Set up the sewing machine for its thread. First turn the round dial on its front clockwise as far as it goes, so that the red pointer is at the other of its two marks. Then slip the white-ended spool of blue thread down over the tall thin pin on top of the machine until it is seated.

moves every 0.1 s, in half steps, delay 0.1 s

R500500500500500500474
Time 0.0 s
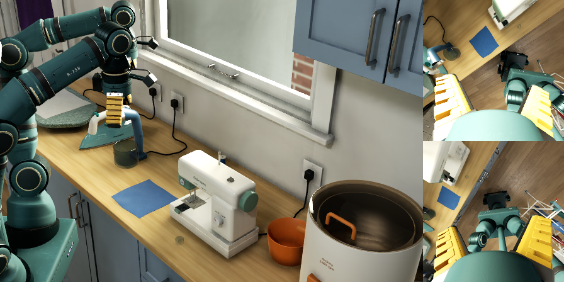C530 R444652549501600497495497400087e383642503 L437669638500600503498503400087e357643623

R500504500
R503508500502500499500
R507518502502500496500
R511528504504500495500
R515540506507500492500
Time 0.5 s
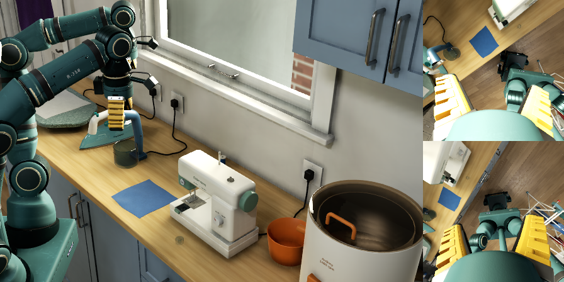C530 R445655550502600498495498400069e382642502 L437669638500600503498503400087e357643623

R519550506508500491500
R523562508510498487500
R527572510512498486500
R532582513515500484500
R538594514516500481500
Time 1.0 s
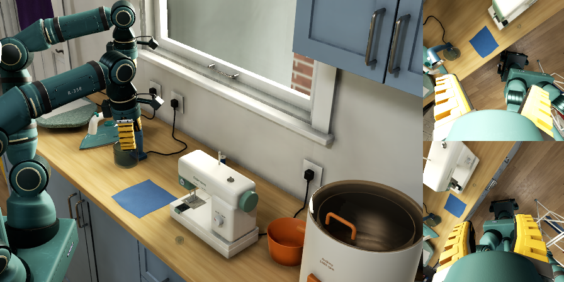C530 R451670551512599507496507400062e380641497 L437669638500600503498503400087e357643623

R539596516517498480500
R538598517519498478500
R538598517520498477500
R538596514520500477500
R538594514520500477500
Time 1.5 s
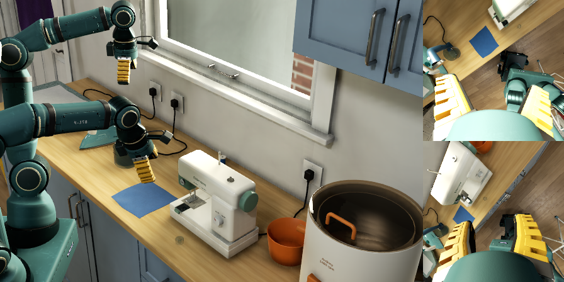C530 R461696555530593522500523403062e379642494 L437669638500600503498503400087e357643623

R536590515519498476500
R535588516519498476500
R534588515520500477500
R532582513519500478500
R532580513519498478500
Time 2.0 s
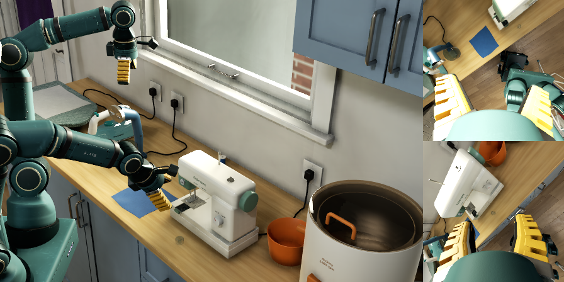C530 R469720559547580537507539408062e386643496 L437669638500600503498503400087e357643623

R531572514518498477500
R531572514519500476500
R529566518520500477500
R528562517519498478500
R528558517519498478500
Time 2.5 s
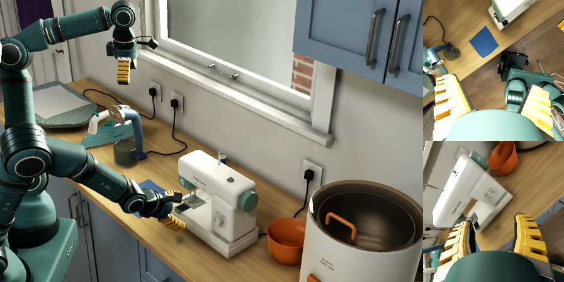C530 R477739563562561549517551416062e403650497 L437669638500600503498503400087e357643623

R526554518520498477500
R526552518520498477500
R525550516519500478500
R525546514519500478500
R524540515519498478500
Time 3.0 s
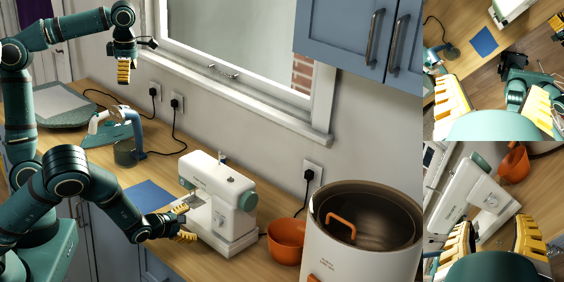C530 R483753567571539559529559425062e422664499 L437669638500600503498503400087e357643623

R521536514519498478500
R518532514517498480500
R515528514516500481500
R516524511514500482500
R512518509514500485500
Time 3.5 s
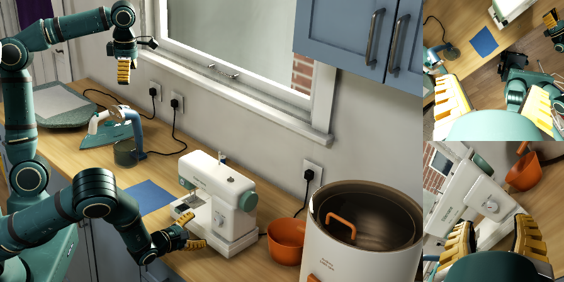C530 R488762570575516564541564435062e436680502 L437669638500600503498503400087e357643623

R510516507510498487500
R508510507509498488500
R505508506507500492500
R504506505505500494500
R502504503
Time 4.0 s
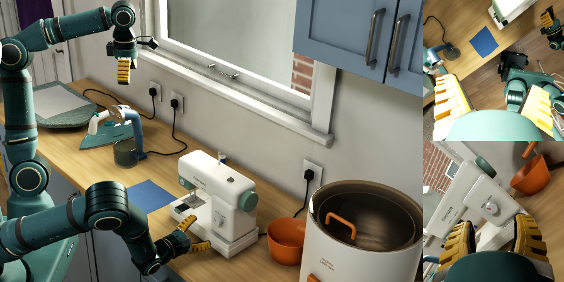C530 R491765572576503565548564441062e441690503 L437669638500600503498503400087e357643623

R501502502502500499500
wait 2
R500500500500500500486
R504500502
R506498505
R511498512
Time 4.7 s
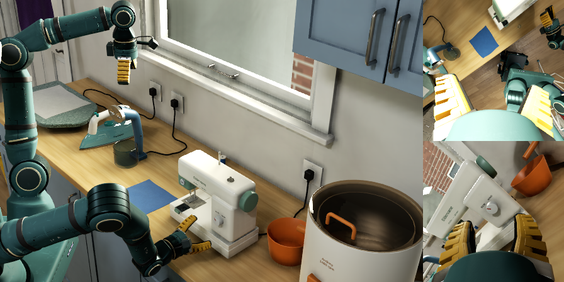C530 R491766573576501565549564441062e442692503 L437669638500600503498503400087e357643623

R515498516
R520500520
R521500522
R523498520
R522498519
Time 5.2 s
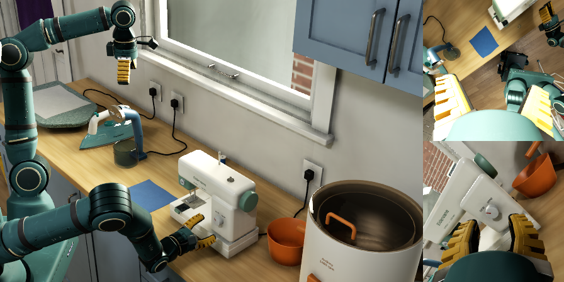C530 R495766577576501565549564441049e443693506 L437669638500600503498503400087e357643623

R520498517
R522498519
R522498519
R518500517
R512500513
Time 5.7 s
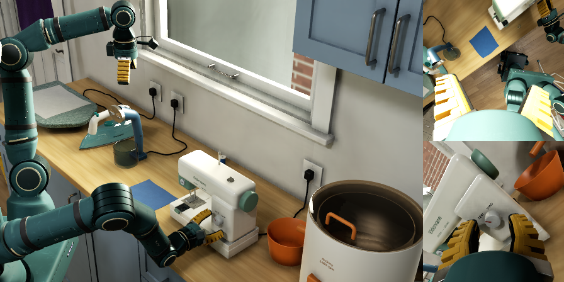C530 R501765582576501565549564442049e444695509 L437669638500600503498503400087e357643623

R508498507
hold
hold
hold
R502500503500500500489
R505498506500500500471
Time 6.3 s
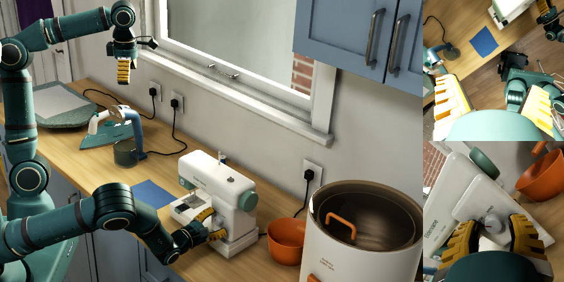C530 R503765583576501565549564441049e444696510 L437669638500600503498503400087e357643623

hold
hold
hold
hold
hold
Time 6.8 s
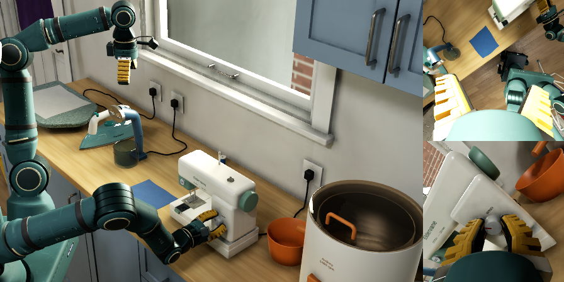C530 R504765584576501565549564441026e444696510 L437669638500600503498503400087e357643623

R498500501500500500495
hold
hold
R498500501504500502492
R500500500509500508500
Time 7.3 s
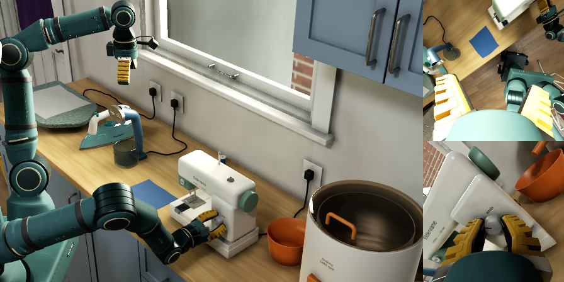C530 R504765584576501565549564441026e444696510 L437669638500600503498503400087e357643623

R501500502515500514500
R501500502519500518500
R501500502524500522500
R501500502526500525500
R501500502526500525500
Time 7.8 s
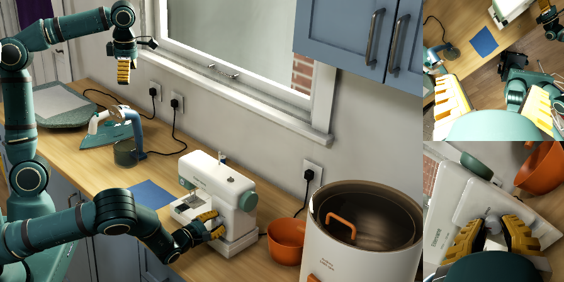C530 R504764584576502565540578452025e445698507 L437669638500600503498503400087e357643623

R500500503529500526500
R500500503529500526500
R500500503528498527500
R500500503526498525500
R500500503528500524500e504514485
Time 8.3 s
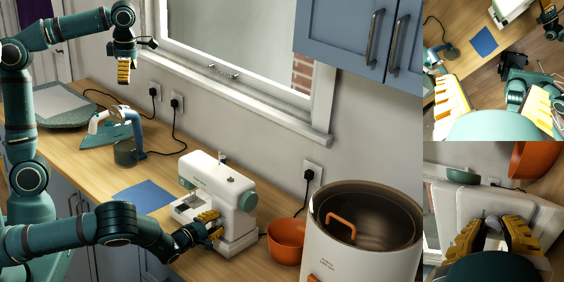C530 R504764584575502566519595474025e446702501 L437669638500600503498503400087e357643623

R500500503528500524500
R500500503528500527500
R500500503526500525500
R500500503525500524500
R500500503524500522500
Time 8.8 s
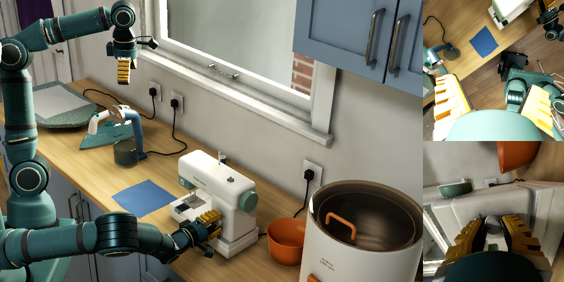C530 R504764583575503566497600499025e447706496 L437669638500600503498503400087e357643623

R500500503522500519500
R500500503518498517500
R502500503515498514500
R502498503513500510500
R500498503510500510500
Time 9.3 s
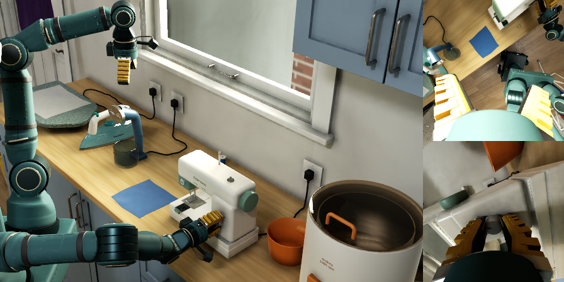C530 R505763583574503567480596518025e447710492 L437669638500600503498503400087e357643623

R500498503510500510500
R500498503509500508500
R500500503508500507500
R500500503509500508500
R500500503508500507500
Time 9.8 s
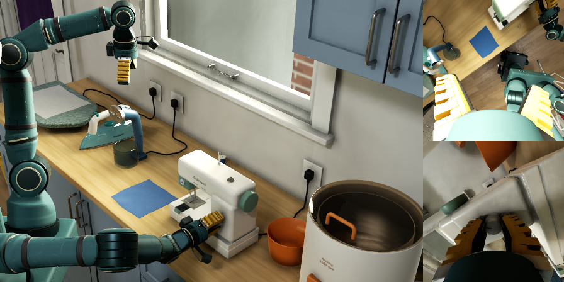C530 R505763583574503567473593525025e447712490 L437669638500600503498503400087e357643623

R501500504505500504500
R501500504504500502500
hold
R500500503502498503500
R500498503504498505500
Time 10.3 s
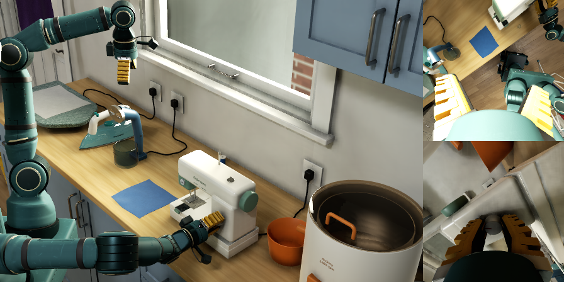C530 R505763583574502567470591529025e448713489 L437669638500600503498503400087e357643623

hold
R501500504504500502500
R501500504504500502500
R501498504502500503500
R501498504502500503500
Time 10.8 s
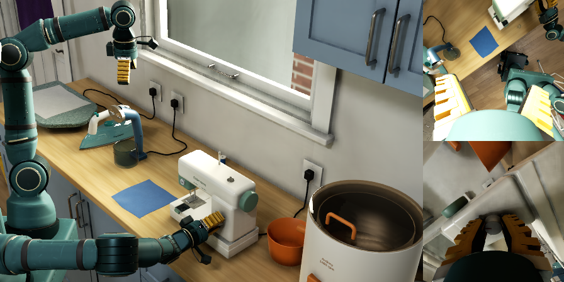C530 R505763583574502567468589531025e448714488 L437669638500600503498503400087e357643623

R501498504504500502500
hold
hold
R500500500500500500500
hold
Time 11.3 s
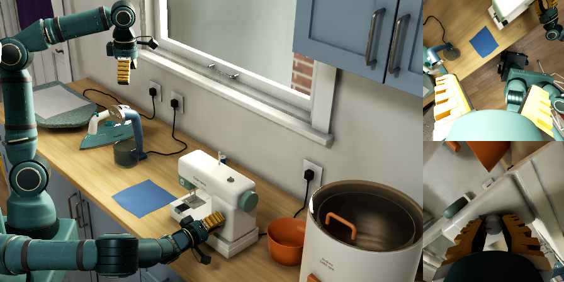C530 R505763583574503567467589533025e448714488 L437669638500600503498503400087e357643623

hold
hold
R500500500500500500532
hold
hold
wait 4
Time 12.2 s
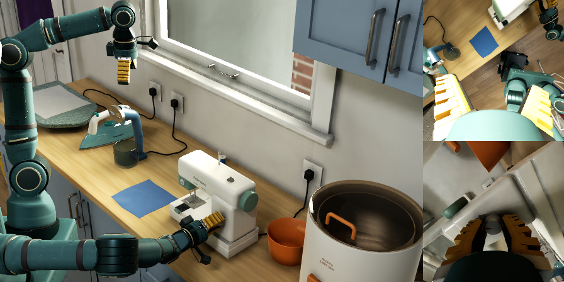C530 R505763583574503567467589533031e448714488 L437669638500600503498503400087e357643623

hold
hold
R496500498
R491498494501500502500
R484498489
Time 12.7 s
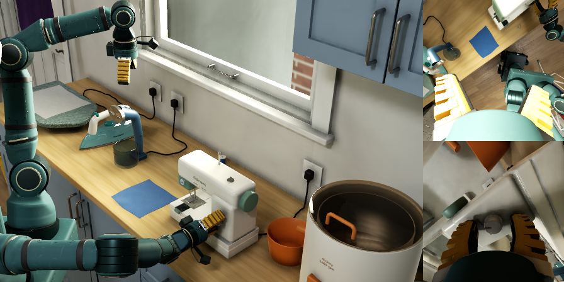C530 R504764582574503567467589533054e448714488 L437669638500600503498503400087e357643623

R478498481500498500533
R472496473
R469492468499496498500
R464488465499494498500
R467484462498494497500
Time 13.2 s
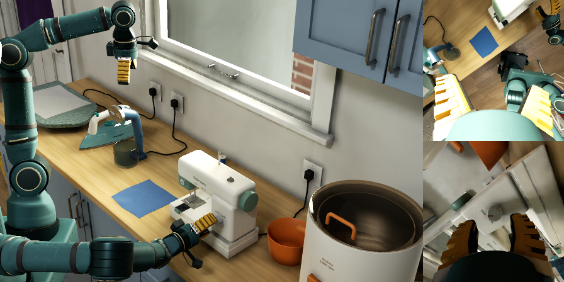C530 R497762576572503569467589532060e446711482 L437669638500600503498503400087e357643623

R468480464499492496500
R473478468498490494500
R475474466496488495500
R476472471495486494500
R480468473495484494500
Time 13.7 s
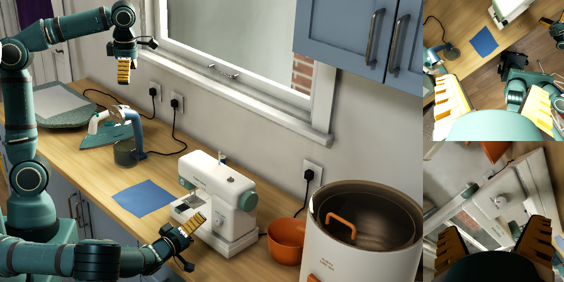C530 R489756567567502575468591527087e440704471 L437669638500600503498503400087e357643623

R482462473497482492500
R486456475496480491500e469462468
R490454477496478491500
R493450480493478490500
R494448479493476490500
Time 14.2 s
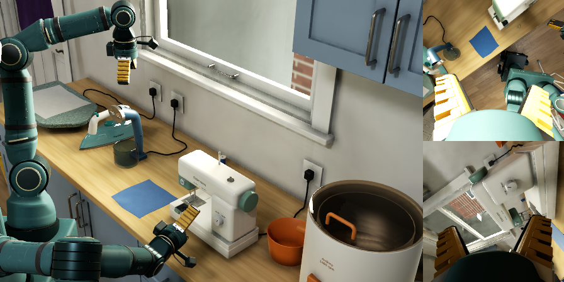C530 R485745560552501585471594517087e432695463 L437669638500600503498503400087e357643623

R495450484494476489500
R496454485494478489500
R498462491494482492500
R501470494495486494500
R500480497498490497500
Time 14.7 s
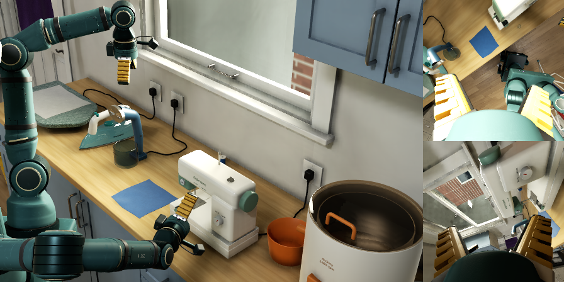C530 R485734556536503593477597506087e425688458 L437669638500600503498503400087e357643623

R499488498499494498500
R500494500
hold
hold
L502504503500500500470
L508508507502498499500
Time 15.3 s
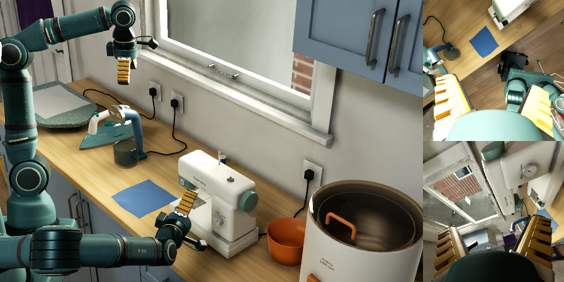C530 R485731556533503594478597504087e424685459 L437669638500600503498503400087e357643623

L512514513500496497500
L517522520500496497500
L524532529501494494500
L531540534502492493500
L537546542504490492500
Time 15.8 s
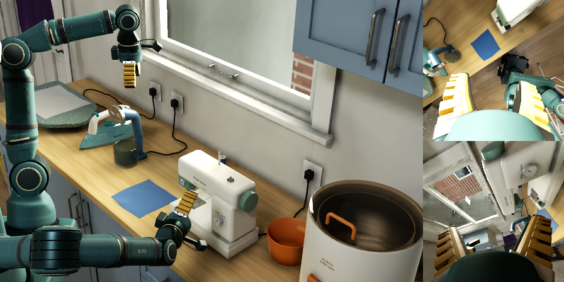C530 R485731556533503594478597504087e424685459 L441674643503600504502504400059e359644624

L542552549504488492500
L548560557504486489500
L556570561505486486500
L557572562505486486500
L554572559505484486500
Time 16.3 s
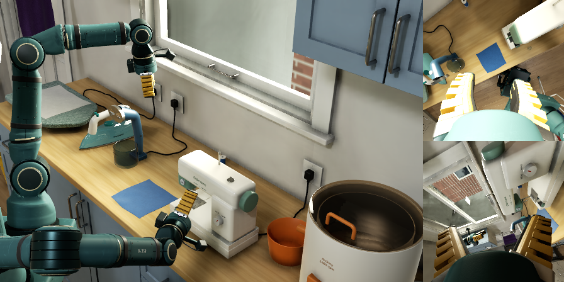C530 R485731556533503594478597504087e424685459 L453689656510599508513506401058e367644627

L554574559505484486500
L553576558506484488500
L552572556506486488500
L549572556505486486500
L547572552505484486500
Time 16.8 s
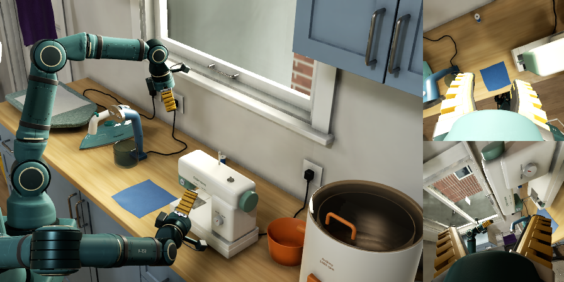C530 R485731556533503594478597504087e424685459 L468708672519597514528508404058e381648632

L547574550505484486500
L549576548505484486500
L550576550505484486500
L549574548506484488500
L548574547506486488500
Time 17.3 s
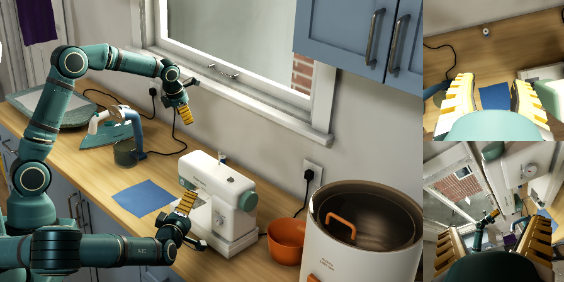C530 R485731556533503594478597504087e424685459 L481727685527594520542507409058e394655638

L547576542506484485500
L544578542506484485500
L542574539505486486500
L540574537505486486500
L542576536505484486500
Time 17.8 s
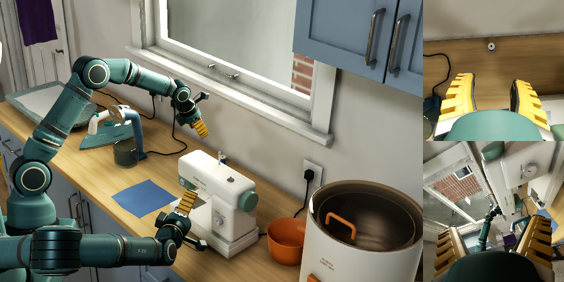C530 R485731556533503594478597504087e424685459 L493747697534590528554506416058e408667644

L542578533506484488500
L539572528504486489500
L534564525504488489500
L528554521504488489500
L523546518504490492500
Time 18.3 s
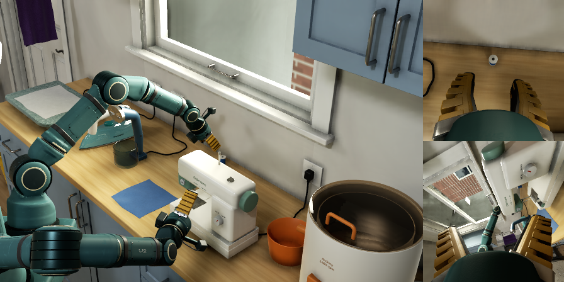C530 R485731556533503594478597504087e424685459 L503766706539585536565503424058e421682647

L517538512502494493500
L512528509502496496500
L508518507502496496500
L505510504
hold
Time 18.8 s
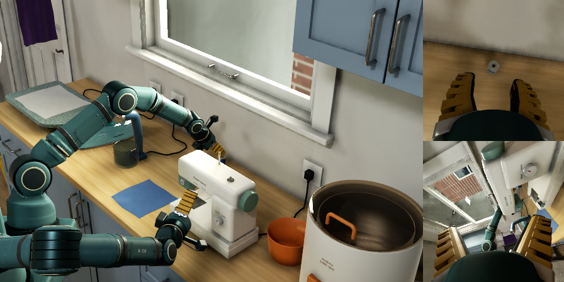C530 R485731556533503594478597504087e424685459 L507775709541582541570501428058e427690647

hold
hold
L501502502500500500487
L504506502
L506514505
L509518508
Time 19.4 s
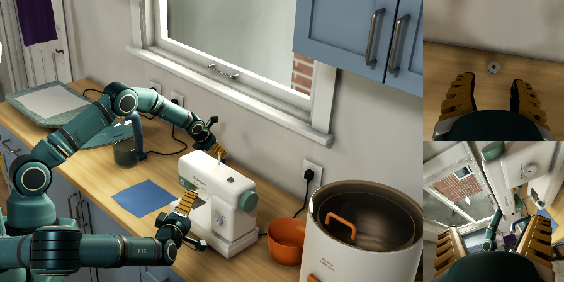C530 R485731556533503594478597505087e424685459 L508776710541582541570501429054e427691648

L510522513
L511526512
L511528512
L512528513
L512526513
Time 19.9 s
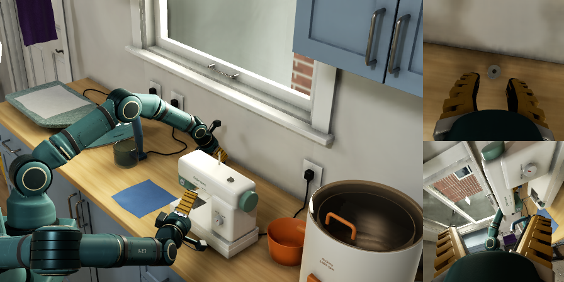C530 R485731556533503594478597504087e424685459 L511783713541582541570501429047e430698650

L512528513
L512526513
L512526513
L511524512
L510522510
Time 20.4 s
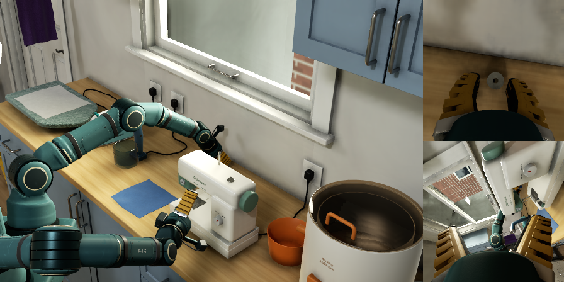C530 R485731556533503594478597504087e424685459 L514789716541582541570501429047e432708652

L508514507
L505508504
hold
hold
hold
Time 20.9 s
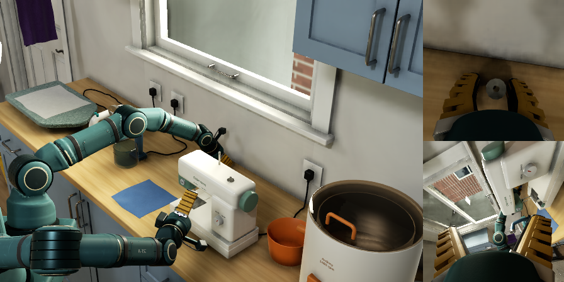C530 R485731556533503594478597504087e424685459 L516793718541582541570501429047e433714653

L503500500500500500490
L504500499500500500467
L504500499
hold
hold
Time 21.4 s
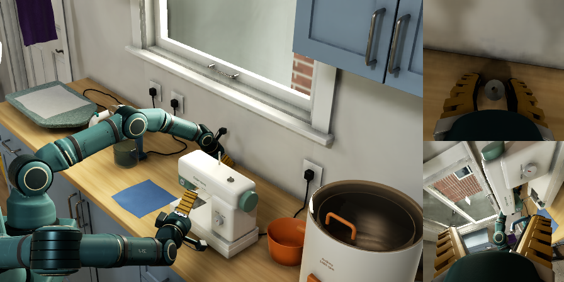C530 R485731556533503594478597504087e424685459 L516793718541582541570501429035e433714653

hold
hold
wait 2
L500500500500500500490
L500496500
L500488500
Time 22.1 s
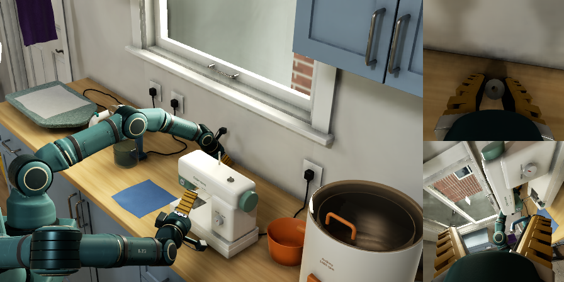C530 R485731556533503594478597505087e424685459 L516793718541582541570501429026e433714653

L500478497
L498470494
L495466494
L495460494500502500500
L494454492
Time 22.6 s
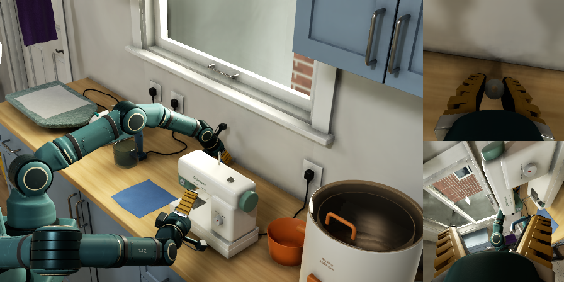C530 R485731556533503594478597505087e424685459 L516787717541581541570501429025e432709652

L495446486498504501500
L494438482500506500500
L492434476500508500500
L488430471500508500500
L488424464498510501500
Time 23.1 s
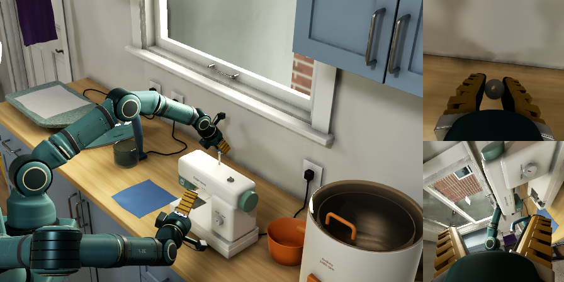C530 R485731556533503594478597505087e424685459 L514772713543581539567501426025e428695650

L487422460498512501500
L486426458500512500500
L486426455500514500500
L487428452498514501500
L486428451498514501500
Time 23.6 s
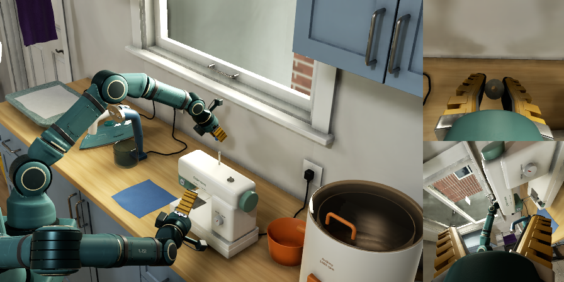C530 R485731556533503594478597505087e424685459 L511752702547581535559501419025e419678646

L486432445500516500500
L485434444500516500500
L487436442500516500500
L490440440498518501500
L490446437498518501500
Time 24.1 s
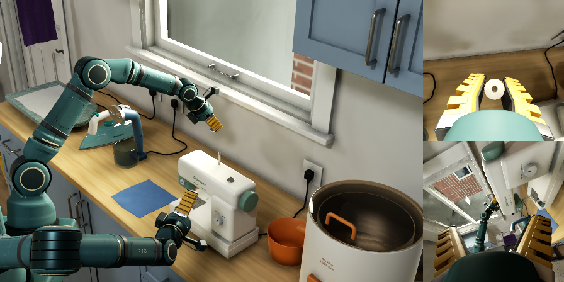C530 R485731556533503594478597505087e424685459 L506734687551581528547501412025e408664640

L491446434500516500500
L491450432500516500500
L493452428500516500500
L496456428498516501500
L497460430498516501500
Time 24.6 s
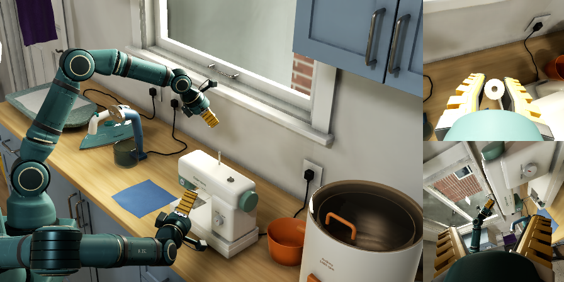C530 R485731556533503594478597505087e424685459 L504720669555581520533501406025e398655635

L498466427500516500500
L499472426500514500500
L502478426500512500500
L506482425500512500500
L509488426500512500500
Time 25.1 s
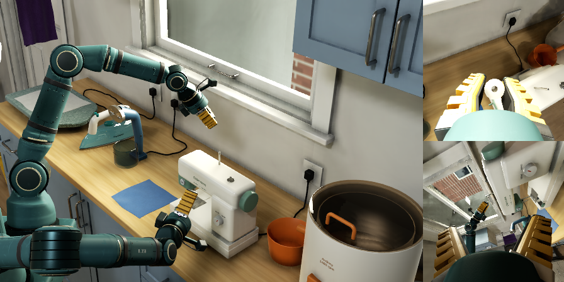C530 R485731556533503594478597505087e424685459 L503712649557581512520501402025e392651631

L510492427498510501500
L511496432498508501500
L513502438500506500500
L514506445500504500500
L513508450500504500500
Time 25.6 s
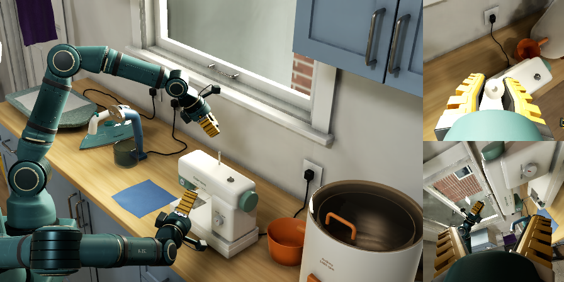C530 R485731556533503594478597504087e424685459 L505710631557582507512501401025e393650627

L511508462
L512508469
L511510474
L509508478
L505506486
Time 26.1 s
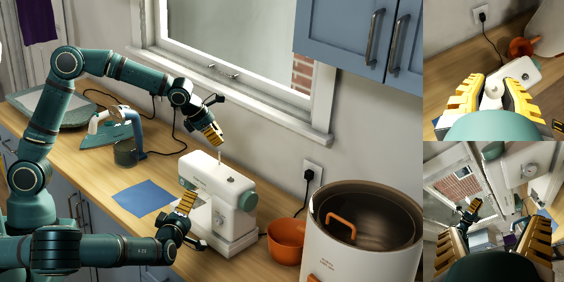C530 R485731556533503594478597504087e424685459 L509712620557582506510501401025e397650625

L502502493e504504505
hold
hold
hold
hold
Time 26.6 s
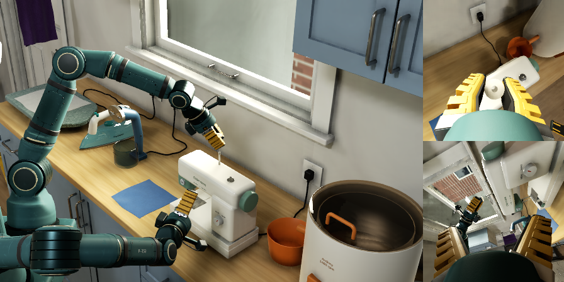C530 R485731556533503594478597504087e424685459 L509713618557582506510501401025e398651625

L500504500
L503506500
L506508501
L507508500503500500500
L506510501
L504510499
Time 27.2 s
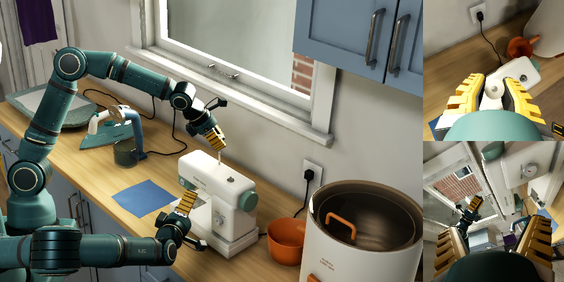C530 R485731556533503594478597504087e424685459 L510715619557582507510501401025e399651625

L503508500502500499500
L502506499
hold
hold
hold
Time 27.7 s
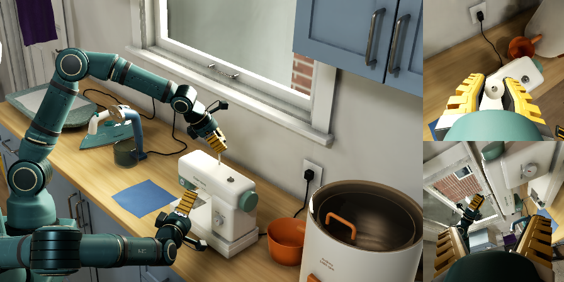C530 R485731556533503594478597504087e424685459 L511716618558581508510502401025e400652625

L500502500
L500504500
L500506500
L500506500
L500508500
L500506500
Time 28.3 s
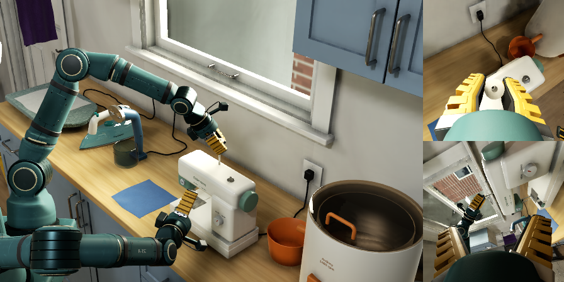C530 R485731556533503594478597504087e424685459 L511718618558581508510502401025e400652625

L500506500
L500508500
L501510502
L501512502
L500512500
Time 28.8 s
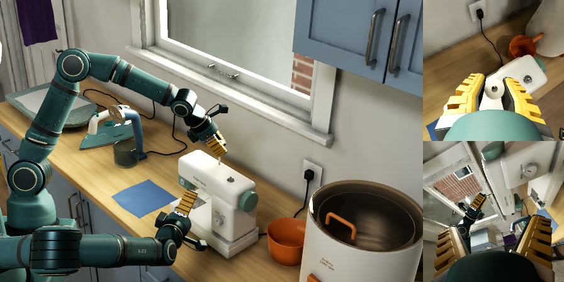C530 R485731556533503594478597504087e424685459 L511720619558581508510502401025e401652625

L499512498
L499512498
L500512500
L500512500
L500510500
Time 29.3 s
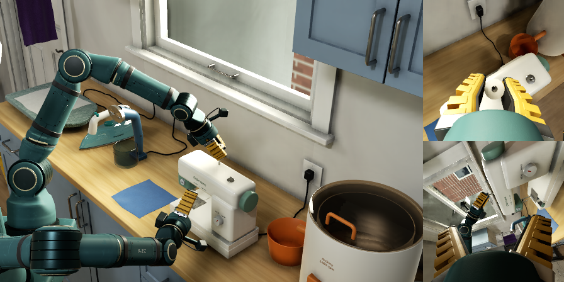C530 R485731556533503594478597504087e424685459 L511723618558581508510502401025e402653625

L500510500
L500512500
L500512500
L500512500
L500512500
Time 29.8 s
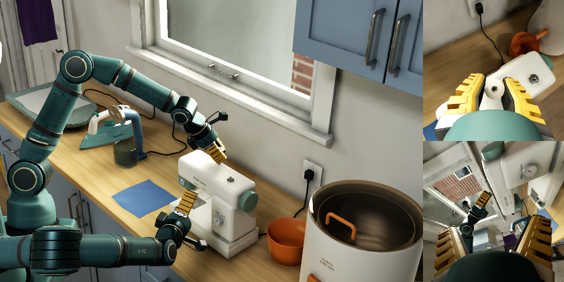C530 R485731556533503594478597504087e424685459 L511726618558581508510502401025e403653624

L500510500
L502508499
L500508497
L499510498
L498508501
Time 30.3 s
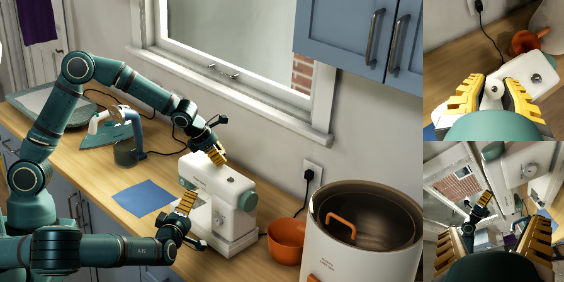C530 R485731556533503594478597504087e424685459 L511729618558581508510502401025e404653624

L500506500
L500504500
L500504500
L498504501
L498504501
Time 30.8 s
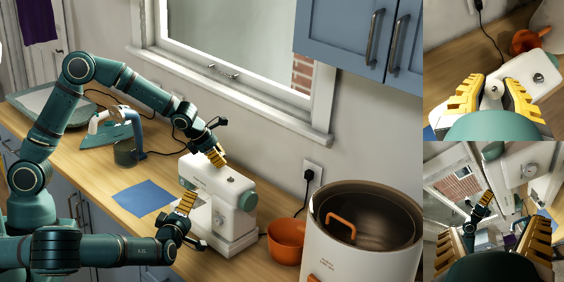C530 R485731556533503594478597505087e424685459 L511730618558581508510502401025e404654624

L501506502
L500500500
hold
hold
hold
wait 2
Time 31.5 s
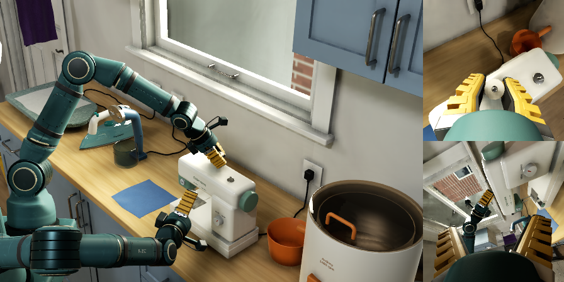C530 R485731556533503594478597504087e424685459 L511730618558581508510502401025e404654624

L501500502500500500533
hold
hold
hold
hold
hold
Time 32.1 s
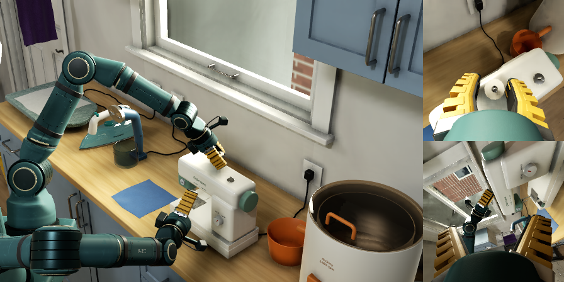C530 R485731556533503594478597504087e424685459 L511730618558581508510502401053e405654624

hold
L497498500
L494492499
L489482498
L480470497500500500533
L472458496
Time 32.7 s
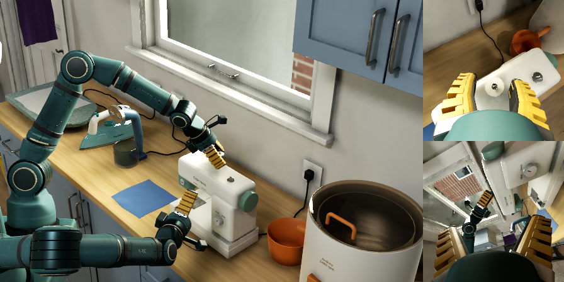C530 R485731556533503594478597504087e424685459 L510728618558581508510502401054e403653624

L465450496
L463450498
L464450499
L464448499
L463448498
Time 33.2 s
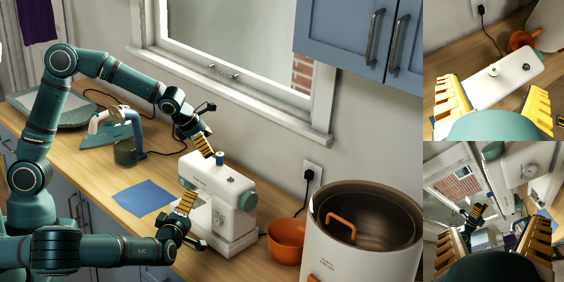C530 R485731556533503594478597505087e424685459 L501716618558581508510502401087e391648625

L464448495
L465450496
L469452498
L472458499
L479466498
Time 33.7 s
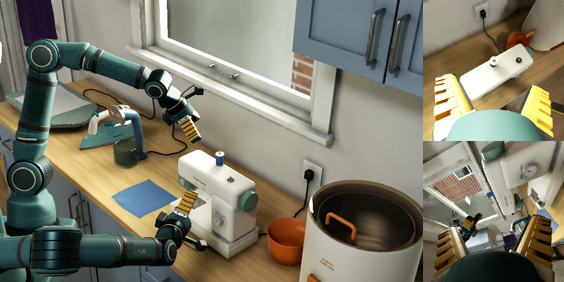C530 R485731556533503594478597505087e424685459 L492702617558581508510502401087e379645625

L486478498
L493490498
hold
L499498498
hold
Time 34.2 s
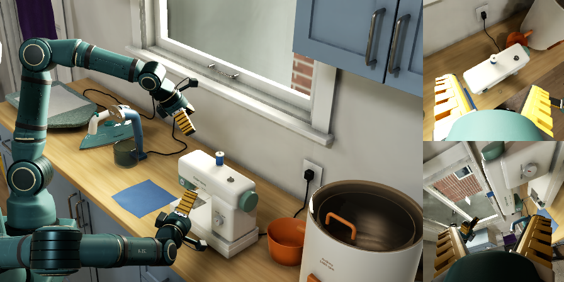C530 R485731556533503594478597504087e424685459 L488697617558581508510502401087e375645626

hold
hold
hold
hold
hold
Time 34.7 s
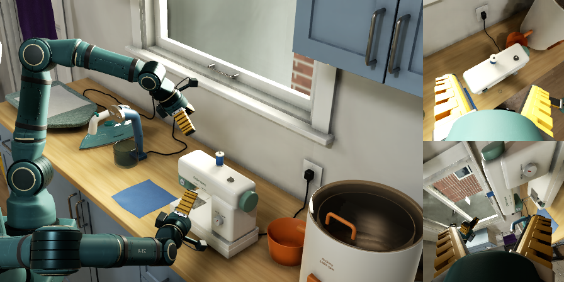C530 R485731556533503594478597504087e424685459 L488697617558581508510502401087e375645626

hold
hold
hold
hold
hold
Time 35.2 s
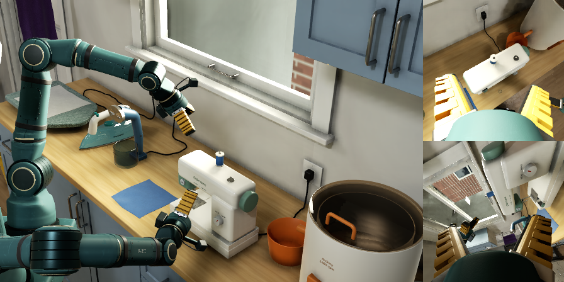C530 R485731556533503594478597504087e424685459 L488697617558581508510502401087e375645626

done
